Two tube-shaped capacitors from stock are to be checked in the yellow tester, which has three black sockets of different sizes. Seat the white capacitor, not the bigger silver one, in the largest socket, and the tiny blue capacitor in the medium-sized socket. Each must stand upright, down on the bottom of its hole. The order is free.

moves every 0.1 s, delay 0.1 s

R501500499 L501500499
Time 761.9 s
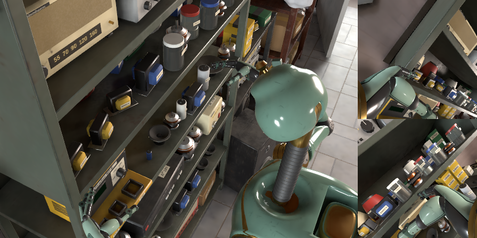C546 R533691485407502464465509593080t513490603i518589604m503589605e615732469 L464680368538505592592507462081t513510603i518411604m503411605e503718297

Rm500499500
Ri498500500m500484499
Ri496500500m500463488
Ri496500500m501452468
Ri497500500m502463463
Rm502483472
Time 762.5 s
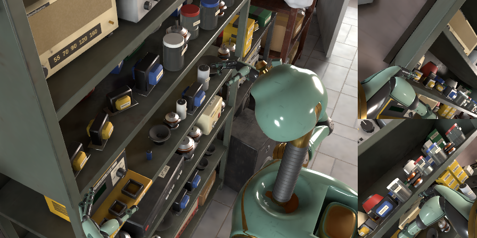C546 R533691485407502464465509593065t513490603i514589604m504546586e615732469 L464680368538505592592507462081t513510603i518411604m503411605e503718297

hold
Rm500498494
Rt500501500m500500496
R500502502501500499500t500509501i500492501
R498506506502500496500t500513501i500489501
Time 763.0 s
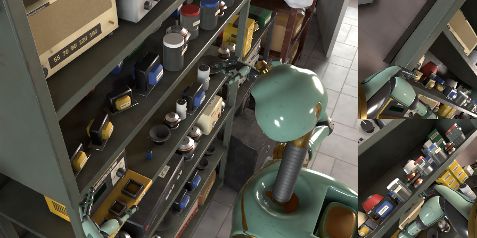C546 R533691485407502464465508593059t513490603i513589604m505536564e615732469 L464680368538505592592507462081t513510603i518411604m503411605e503718297

R494512512504499492500t500515501i500487501m500500499
R491518517506499489500t500506501i500495501
R489522520507499486500t500518500i500482500m500500497
R488523522508499484500t500504500i500496500m500500499
R488524522509498484500t501518498i501483499m500500498
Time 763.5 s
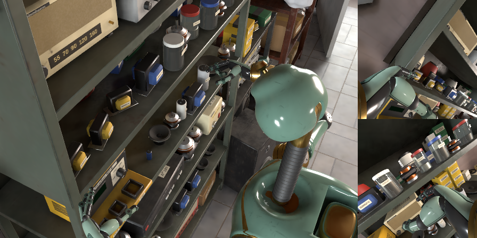C546 R528700494410524463464507593030t513510605i513569606m505537561e614729471 L464680368538505592592507462081t513510603i518411604m503411605e503718297

R489525521509498484500t500495499i500505499m500500501
R490526520509499484500
R490527519509500484500 L502500499
R489527519509500484500m500500501
R488526518509499484500
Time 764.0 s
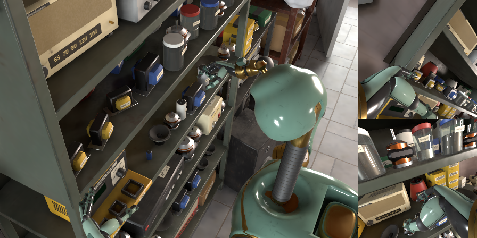C546 R522716506424556467463504593033t513508604i513571605m505537562e608721476 L464680368538505592592507462081t513510603i518411604m503411605e503718297

R487525518509500484500
R486525518509500484500
R485524517508500484500
R484522515508500485500
R485519511508500487500
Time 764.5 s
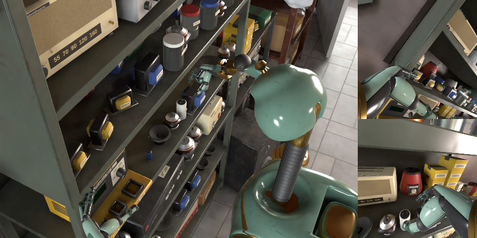C546 R515731517446581476462502592035t513507604i513572605m505537562e597713481 L464680368538505592592507462081t513510603i518411604m503411605e504719297

R488516507507500490500
R491514503504500493500
R493512501502500496500
R497508500
R500503499
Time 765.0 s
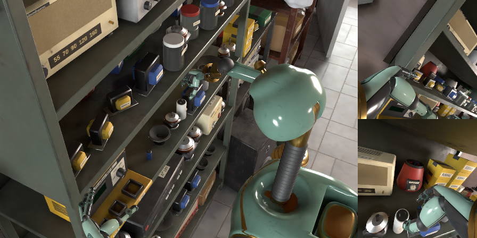C546 R509739520459590482461500592035t513507604i513572605m505537562e587709483 L464680368538505592592507462081t513510603i518411604m503411605e504719296

hold
R501500499
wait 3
R502499498
hold
hold
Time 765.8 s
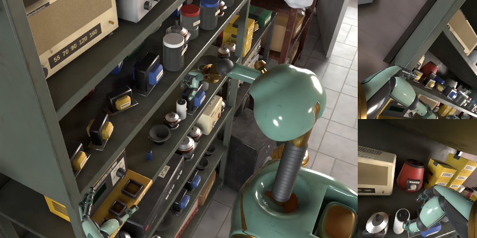C546 R509740520459589483461500592035t513507604i513572605m505537562e587709483 L464680368538505592592507462081t513510603i518411604m503411605e504719296

R501501499t500502500i500498500
R500506498t500505500i500496500
R499511495t500512500i500489500m500500498
R498514494t500505500i500495500m500499500
R497516494t500499500i500501500m500500501
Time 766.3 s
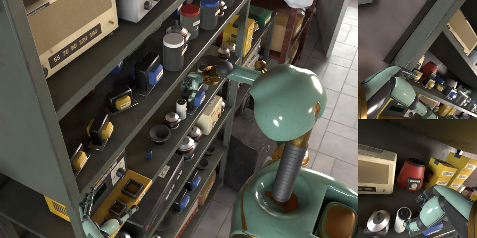C546 R509742519459589483462500592028t513511604i513567605m505537562e588710483 L464680368538505592592507462081t513510603i518411604m503411605e504719296

R496515495m500500501
R495514496
R496511497
R498507497
R500503498
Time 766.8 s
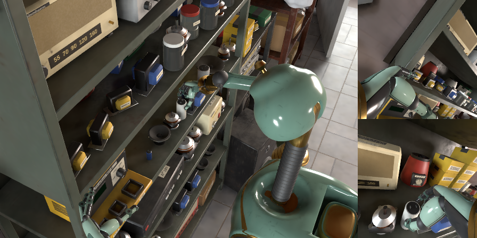C546 R506750517459589483462500592029t513511604i513568605m505537562e586711483 L464680368538505592592507462081t513510603i518411604m503411605e504719296

R501501499
hold
Rt500505500i500496500
Rt500506500i500495500
Ri500495500
Rt500504500i500495500
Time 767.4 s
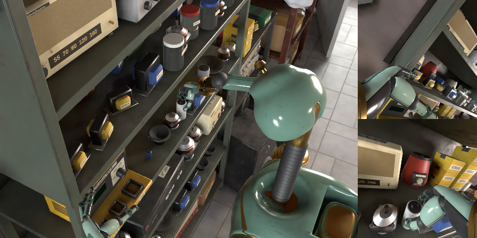C546 R505751517459589483461500592025t513513604i513566605m505537562e586711483 L464680368538505592592507462081t513510603i518411604m503411605e504719296

Rt500504500
Ri500501500
Ri500497500
Rt501511498i501488498m500500498
Rt501518495i502479495m500500497
Rt502520494i503479494
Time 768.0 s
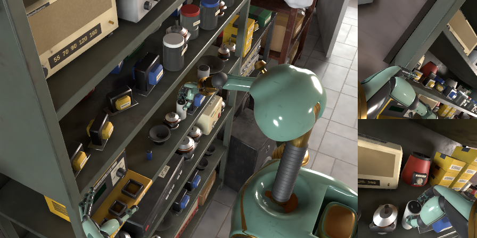C546 R505751517459589483462500592019t513518604i513561605m505537561e586711483 L464680368538505592592507462081t513510603i518411604m503411605e504719296

Rt502522494i503478494m500500497
R501499499m500500497
R501497499
R501494499m500500497
R502491499
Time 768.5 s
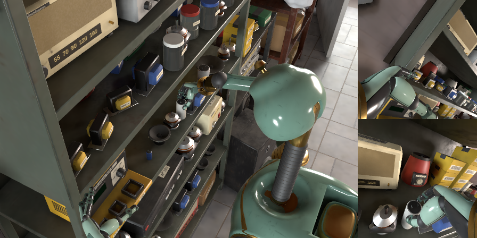C546 R505750517459589483462500592018t513518604i514560605m505537557e586711483 L464680368538505592592507462081t513510603i518411604m503411605e504719296

R505486501
R508482502m500500498
R508484501
R506490501
R503495500t503522494m500501498
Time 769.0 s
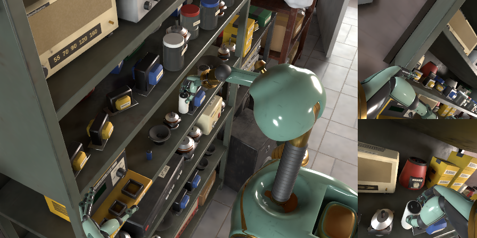C546 R508743518459589483462500592018t512518604i514560605m505537554e587710483 L464680368538505592592507462081t513510603i518411604m503411605e504719296

hold
hold
hold
R506492494
R510483487
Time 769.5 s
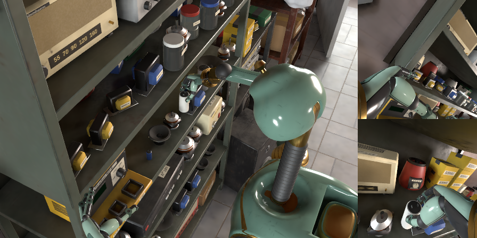C546 R508742518459589483462500592018t513518604i514560605m505538552e587709483 L464680368538505592592507462081t513510603i518411604m503411605e504719296

R511478475
R508478463
R497482456500500499500
R485486453
R477491452500500499500e474484500
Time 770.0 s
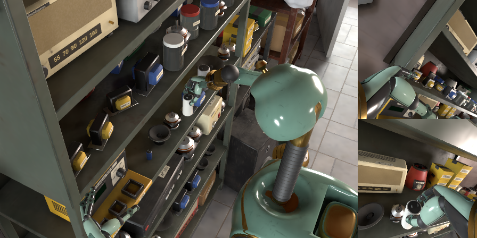C546 R509732501459590483462500593018t513518604i514560605m505538552e592708482 L465680368538505592592508462081t513510603i518411604m503411605e504719296

R474494452e469482498
R473497453499500499500e465482496
R474498454
R476499453
R476500453499500501500
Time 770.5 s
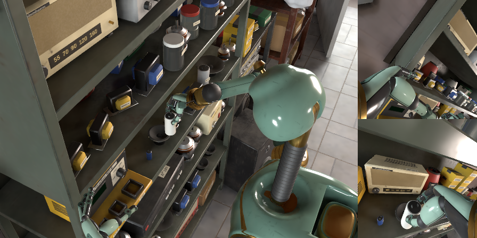C546 R494729476461591484463500593018t513518604i514560605m505538552e575698480 L464681368538505592592507462081t513510603i518411604m503411605e504719296

R476501454499501501500t504522494i501479493
R476502455
R476503455e458493474
R476503455499501500500e459497471
R477505456e462499467
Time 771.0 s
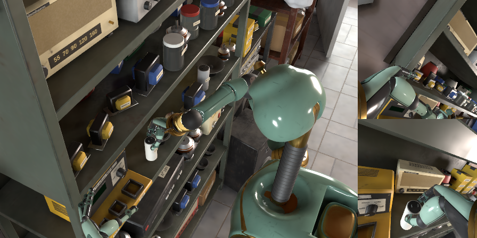C546 R479731450460590484464501593018t516518604i512560605m505538552e553690469 L464680368538505592592507462081t513510603i518411604m503411605e504719296

R479507459500501501500e467502467
R483509466t499522494i503480494
R488512474
R493513484
R498512493
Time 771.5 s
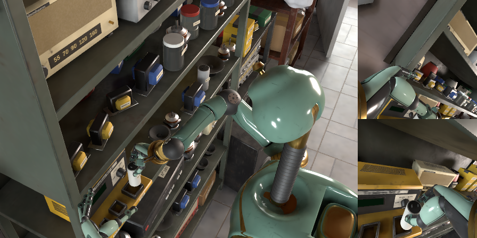C546 R467736431460590485466500594018t515518604i512560605m505538552e537690454 L464681368538505592592507462081t513510603i518411604m503411605e504719296

R501507499
hold
hold
hold
hold
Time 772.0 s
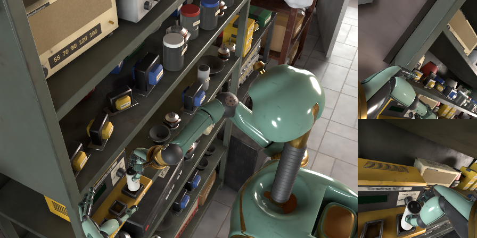C546 R467739431459590485466501594018t514518604i512560605m505538552e535692452 L464680368538505592592507462081t513510603i518411604m503411605e504719296

hold
hold
R503500501t499522494i503479494
hold
hold
hold
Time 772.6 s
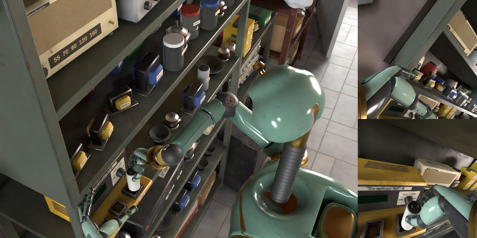C546 R467739430460590485465501594018t513518604i512560605m505538552e535692452 L464681368538505592592507462081t513510603i518411604m503411605e504719296

hold
R501499501
R499499502
R497500502
R498502501
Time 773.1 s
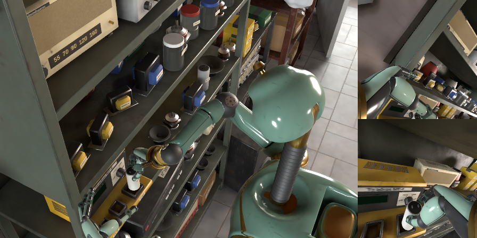C546 R466738431460590485465501594018t512518604i512560605m505538552e535692452 L464680368538505592592507462081t513510603i518411604m503411605e504719296

R501504500
R502504500
R503504501
R503504501
R502504500
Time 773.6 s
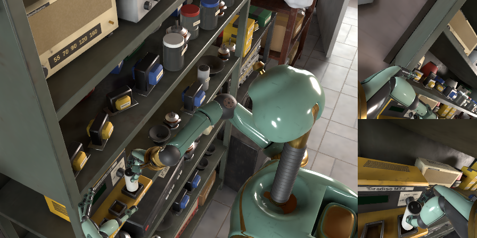C546 R465740431460590485465501594018t512518604i512560605m505538552e534693452 L464681368538505592592507462081t513510603i518411604m503411605e504719296

R502504500
R502505501
R502505501
R502504500
R502504500
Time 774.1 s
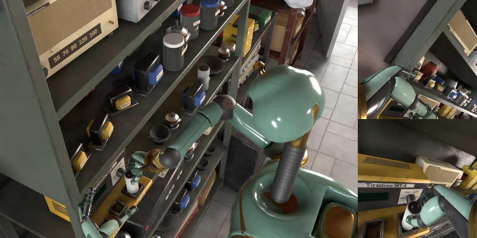C546 R465743431459590485465501594018t512518604i512560605m505538552e533694452 L464681368538505592592507462081t513510603i518411604m503411605e504719296

R503504501
R503503501
hold
hold
hold
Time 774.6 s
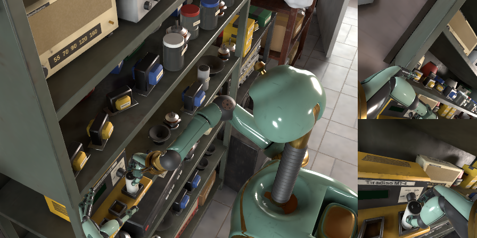C546 R466744431459590485465500594018t512518604i512560605m505538552e533694452 L464680368538505592592507462081t513510603i518411604m503411605e504719296

hold
Li499500500m500511500
Li497500500m500533492
Li496500500m501548473
Li496500500m502540461
Lm502521465
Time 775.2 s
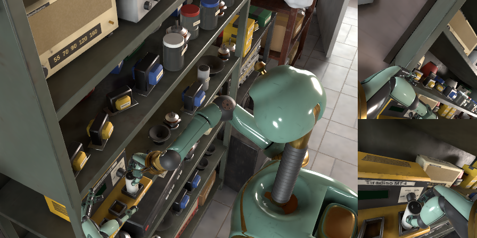C546 R465744431459590485466500594018t512518604i512560605m505538552e533695452 L464680368538505592592507462071t513510603i515411604m503442597e504718297

hold
Lm500501493
hold
R502500501
Rt500521494i504479493
hold
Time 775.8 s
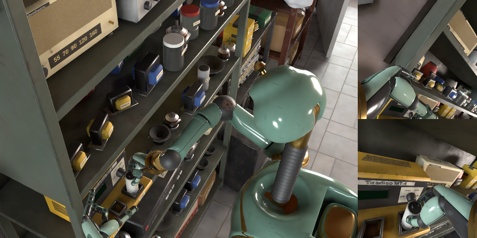C546 R465744431459590485466500594018t512518604i512560605m505538552e533694452 L464681368538505592592507462060t513511603i513412604m505463563e503718297

hold
hold
hold
hold
hold
Rt501518496i502483496 Lt500497501i500503501
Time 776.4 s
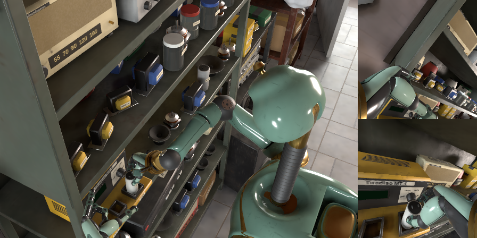C546 R465744431460590484466501594018t511518604i514560605m505538552e533694452 L464680368538505592592507462060t513511603i513412604m505463563e504719296

Rt500507499i500493499 Lt500489501i500512501
Rt500499500i500501500 Lt500489501i500512501
Rt500498500i500502500 Lt500487500i500511500
Rt500497500i500503500 Lt500489500i500509500
Rt500496500i500503500 Lt500488500i500511500
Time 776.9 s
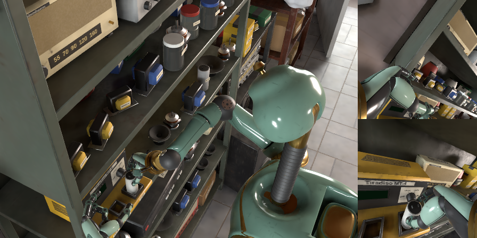C546 R465744431460590485466501594022t511516604i514563605m505538552e533694452 L464680368538505592592507462040t513497605i513426606m505463563e504719296

Rt501494500i500505500m500499504 Lt500488500i500510500
Rt501496500i499503500m500500505 Li500505499m500500499
Ri499502500m500500505 Lt500501500i500503500
Rm500500505 Lt500498500
Rm500500505 Lt501491498i501512498
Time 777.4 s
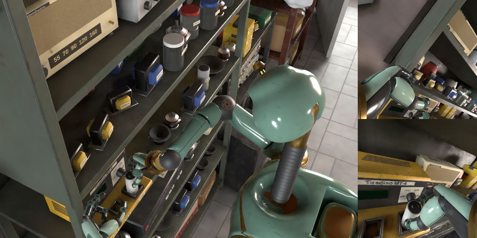C546 R465745431460590485465501594028t512511604i513567605m505537557e533694452 L464680368538505592592507462024t513486605i513437605m505463562e504719296

Rm500499504 Lt500498500i500501500m500500501
L503500501t500499500
L504503506498499500500
L506507513496498501500
L508513522492496501500
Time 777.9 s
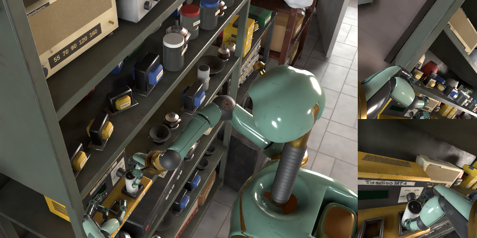C546 R465744431460590485465501594028t512511604i513567605m505536562e533694452 L465682369537507593593507463020t513483604i513438606m505463563e504719296

R503499501 L510518531489495501500
R506494503 L512523538487494501500
R512487505 L513526542486493501500
R522482510 L514527543486493501500
R532480515 L515527544486493501500
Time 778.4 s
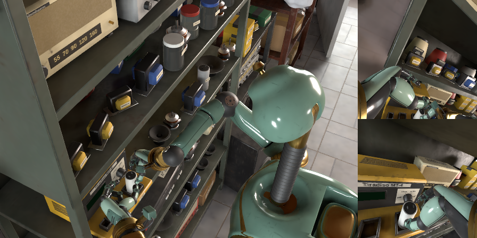C546 R469741432459590485465500594028t512511604i513567605m505536562e535692453 L469694388526529592596502472020t513483604i513438606m505463563e501714298

R540484520499500500500 L515527544486493501500
R545490524499500500500e533495530 L514527544486493500500
R545495528e536502532 L513527544486493500500
R543499531500499500500 L512528544487493501500
R540501534 L511529544488493501500
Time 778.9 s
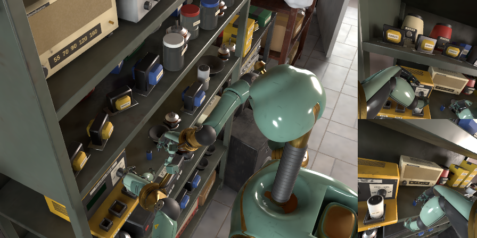C546 R491734444458589483465501594028t512511604i513567605m505536562e553688468 L477710412514553584599498484020t513483604i513438606m505463563e492694314

R537502537 L510528543488493501500
R535501538 L508528543488494501500e493485568
R535500539500501499500 L506529543488494501500e498495569
R533499538 L502530542488493501500
R530498536501501499500 L498530541488494500500
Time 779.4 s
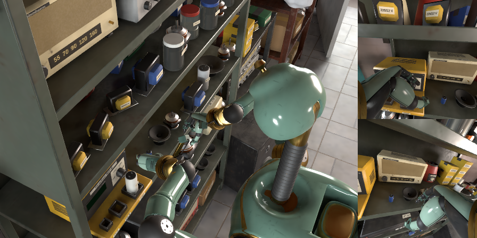C546 R511735465458589483465502593028t512511604i513567605m505536562e581697480 L481727436504571570600498496020t513483604i513438606m505463563e489682349

R524497532 L493530538489494500500
R519497526501501499500 L490530535490494501500
R514498519 L490527529491495501500
R510499512 L491523523493496500500
R505499505 L494518516
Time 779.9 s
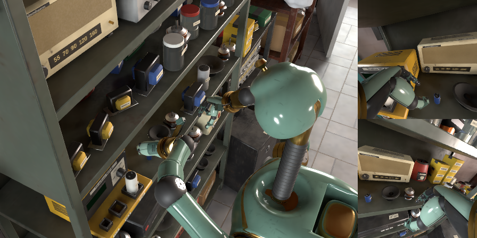C546 R522734480459590484465501594028t512511604i513567605m505536562e599711480 L478744456497584554600500506020t513483604i513438606m505463563e495691378

R502499500 L497513509499499500500
R501499498 L498507503
L499502499
hold
hold
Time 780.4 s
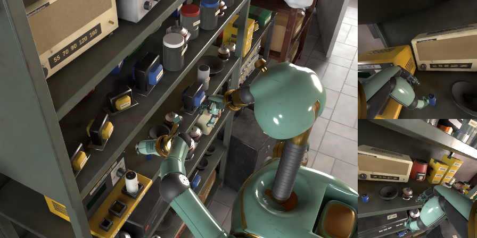C546 R523733481459590484466501594028t512511604i513567605m505536562e600713480 L476749461496585552600500508020t513483604i513438606m505463563e498697385

hold
hold
R500499498
R499499496 L501500496
hold
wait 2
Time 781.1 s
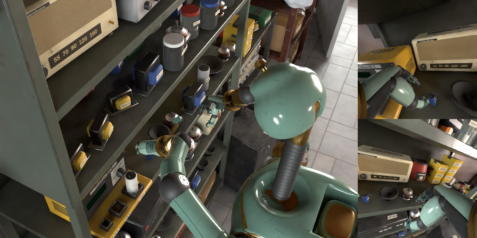C546 R522733481459590484466501594028t512511604i513567605m505536562e600712480 L476749460496585552600500508020t513483604i513438606m505463563e498696385

hold
L502505500t500499500i500502500
L502511503t500495499i500506499m500500499
L502514505t500497500i500503500
L501515506t500496499i500504499
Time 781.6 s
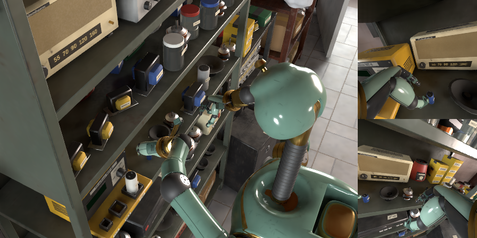C546 R522733481459590484466501594028t512511604i513567605m505536562e600712480 L477752462496585552600500508016t513481604i513441605m505463562e498698386

L501515506t499500500i499500500
L500513504t500497500i500504499e502518509
L500510503t500492499i501509498m500500498
L500507501t500499500i500502500m500500501
L501503499t500503501i500496501
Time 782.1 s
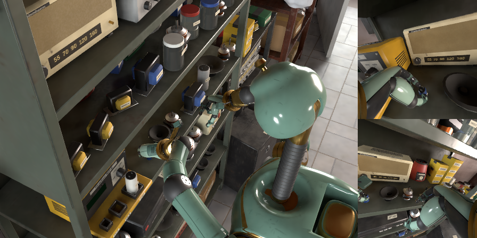C546 R522733481459590484466501594028t512511604i513567605m505536562e600712480 L477759466496585552600500508008t513476604i514447604m505463561e500705390

L501501498i499493501
Li500496501
Lt500496500i500504500
Lt500493500i500504500
Li500505500
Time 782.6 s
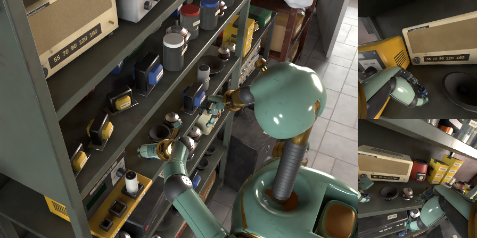C546 R522733481459590484466501594028t512511604i513567605m505536562e600712480 L477759466496585552600500508012t513478605i513443605m505463563e500706391

Lt500495500i500505500
Lt500495500i500505500
Lt500497499i500503499
Lt501491497i501507497m500500498
Lt501487495i502512495m500500497
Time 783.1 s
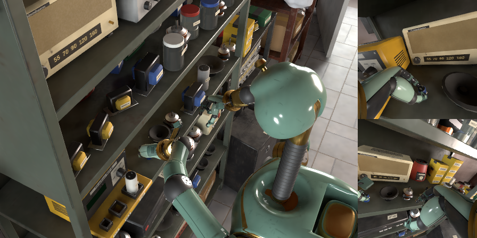C546 R522733481459590484466501594028t512511604i513567605m505536562e600712480 L477759466496585552600500508006t513473605i513446606m505463563e500706391

Lt501486495i502513496
L501499497m500500497
L501497497m500500497
L501494497i502513496
L501491497m500500497
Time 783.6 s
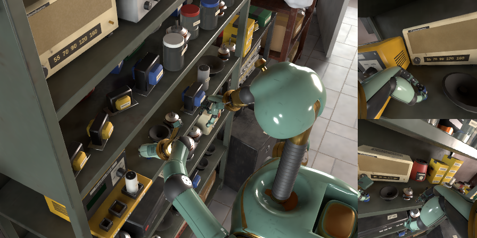C546 R522733481459590484466501594028t512511604i513567605m505536562e600712480 L477759466496585552600500508004t513472604i513447605m505463558e500706391

L501488498
L501486498
L501488497m500500498
L501491497
hold
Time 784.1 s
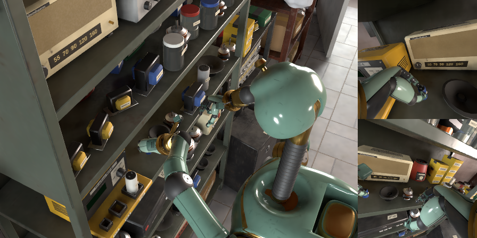C546 R522733481459590484466501594028t512511604i513567605m505536562e600712480 L477752466496585552600500508004t513472604i513447605m505463555e500702390

Lm500499498
hold
hold
L501491491500499501500
L501481482500498501500
L499474471500496500500
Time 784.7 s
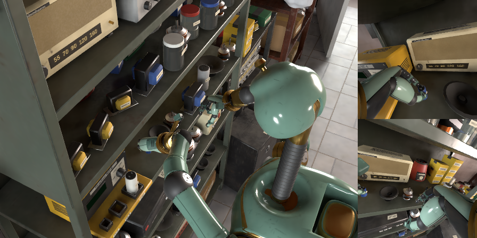C546 R522733481459590484466501594028t512511604i513567605m505536562e600712480 L477749464495585552600501509005t513472604i513447605m505462553e500700389

L498470462500494499500e490476474
L495468456500494499500e489476469
L492469454500494500500e491478466
L487473453500493500500e492482465
L483479452499493500500e492486463
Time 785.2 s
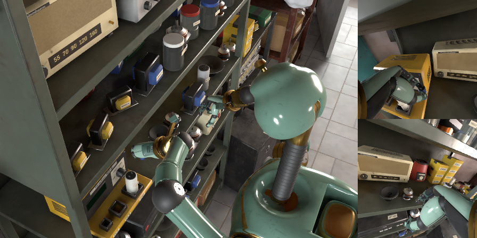C546 R522733480459590484465501594028t512511604i513567605m505536562e600712480 L473733443490585552598500519005t513472604i513447605m505462553e494686372

L480488451499494500500e491492462
L479499451499494500500e491499462
L479514454499494499500e490506468
L481527460499494499500e488512476
L486533470499494500500
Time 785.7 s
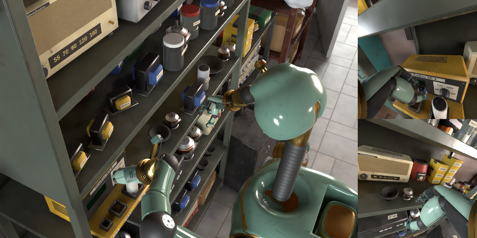C546 R522733480459590484466501594028t512511604i513567605m505536562e600712480 L461733419484585551595500530005t513472604i513447605m505462553e489682351

L491533480499495500500
L496528489
L499522494500499500500
L500516497
L501513497
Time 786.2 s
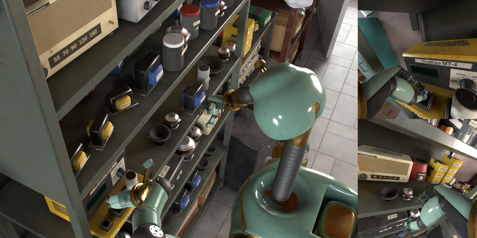C546 R522733481459590484466501594028t512511604i513567605m505536562e600713480 L457748412482585549594500535005t513472604i513447605m505462553e484689347

L501510497
L500509498
L500507499
L501505499
R501500499 L501503498
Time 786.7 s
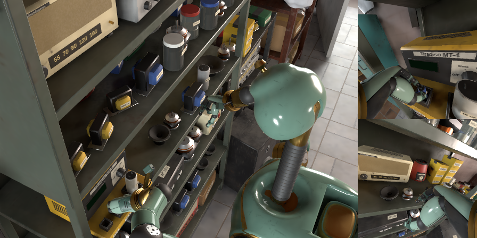C546 R522733480459590484466501594028t512511604i513567605m505536562e600712480 L457753412482585549594500535005t513472604i513447605m505462553e483691349

hold
hold
hold
Lt500494498i501507498
Lt501500500i500501500
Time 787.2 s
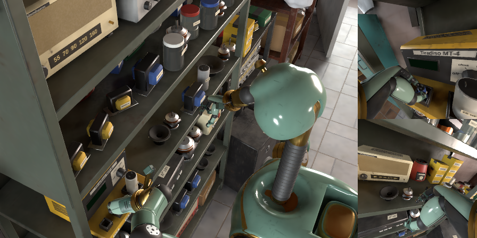C546 R522733481459590484466501594028t512511604i513567605m505536562e600713480 L457753412482585549594500535005t513472604i513447605m505462553e483692349

Lt500501500i500498500
Lt500502500i500497500
Lt500503500i500496500
Lt500506500i500496500m500501502
Li500498500m500501505
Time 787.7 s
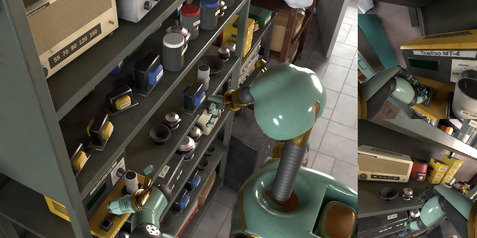C546 R522733481459590484466501594028t512511604i513567605m505536562e600713480 L457753412482585549594500535010t513475604i513443605m505462553e483692349

hold
Lm500500505
Lm500500505
L502495496t499501500m500500502
L504487491m500500502
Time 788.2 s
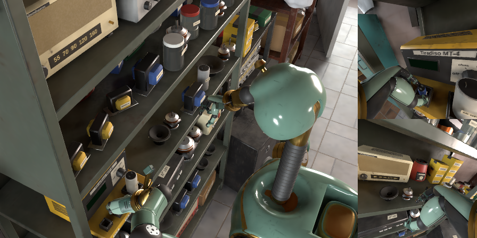C546 R522733481459590484466501594028t512511604i513567605m505536562e600712480 L457753411482585549594500535014t513479604i513442605m505463560e483692349

L509479486500498500500t500509500i500492500m500500501
L515472484499496500500t500509500i500491500
L524471488499493500500m500500501
L535475497499490499500m500500501e513482513
L540481505499490499500e514484525
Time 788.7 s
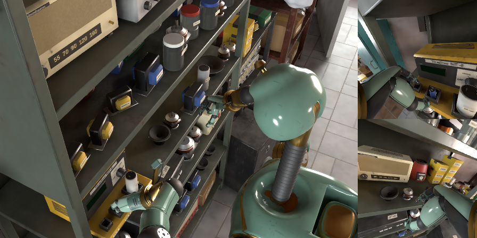C546 R522733480459590484466501594028t512511604i513567605m505536562e600713480 L465740405478585547590500543027t513488604i513433606m505463562e488684344

L539485508499491499500e516485529
L533489507499492499500e515488526
L525493505499494499500e523483521
L515496502499496499500e529480514
L507497499e518488507
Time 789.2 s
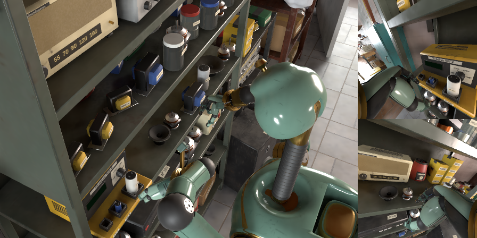C546 R522734481459590484466501594028t512511604i513567605m505536562e600712480 L482733409472587541583500555028t513489604i513433605m505463562e498674356

L502499497
hold
hold
hold
hold
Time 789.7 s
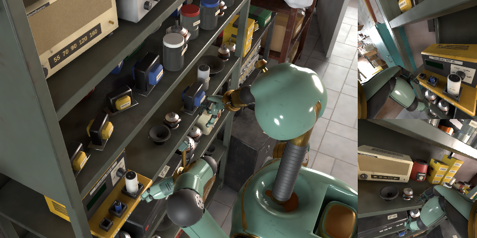C546 R522733481459590484466501594028t512511604i513567605m505536562e600712480 L482733409472587541583500556028t513489604i513433605m505463562e502671357

L502500500
hold
hold
hold
hold
hold
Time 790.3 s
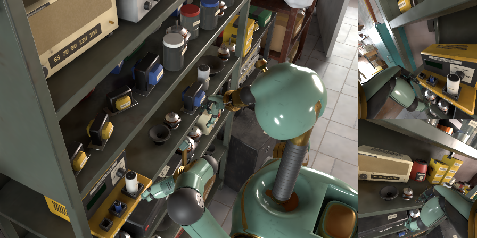C546 R523733481459590484466501594028t512511604i513567605m505536562e600712480 L483733409472587541583500556028t513489604i513433605m505463562e503671357

hold
hold
hold
hold
hold
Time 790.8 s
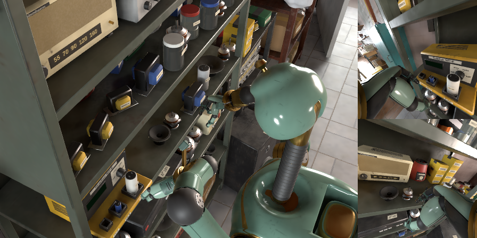C546 R523733481459590484466501594028t512511604i513567605m505536562e600712480 L483733409472587541583500556028t513489604i513433605m505463562e503671357

hold
hold
hold
hold
hold
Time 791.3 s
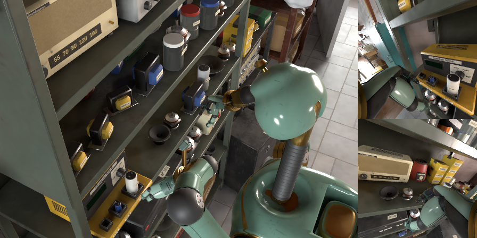C546 R523733481459590484466501594028t512511604i513567605m505536562e600712480 L483733409472587541583500556028t513489604i513433605m505463562e503671357

done
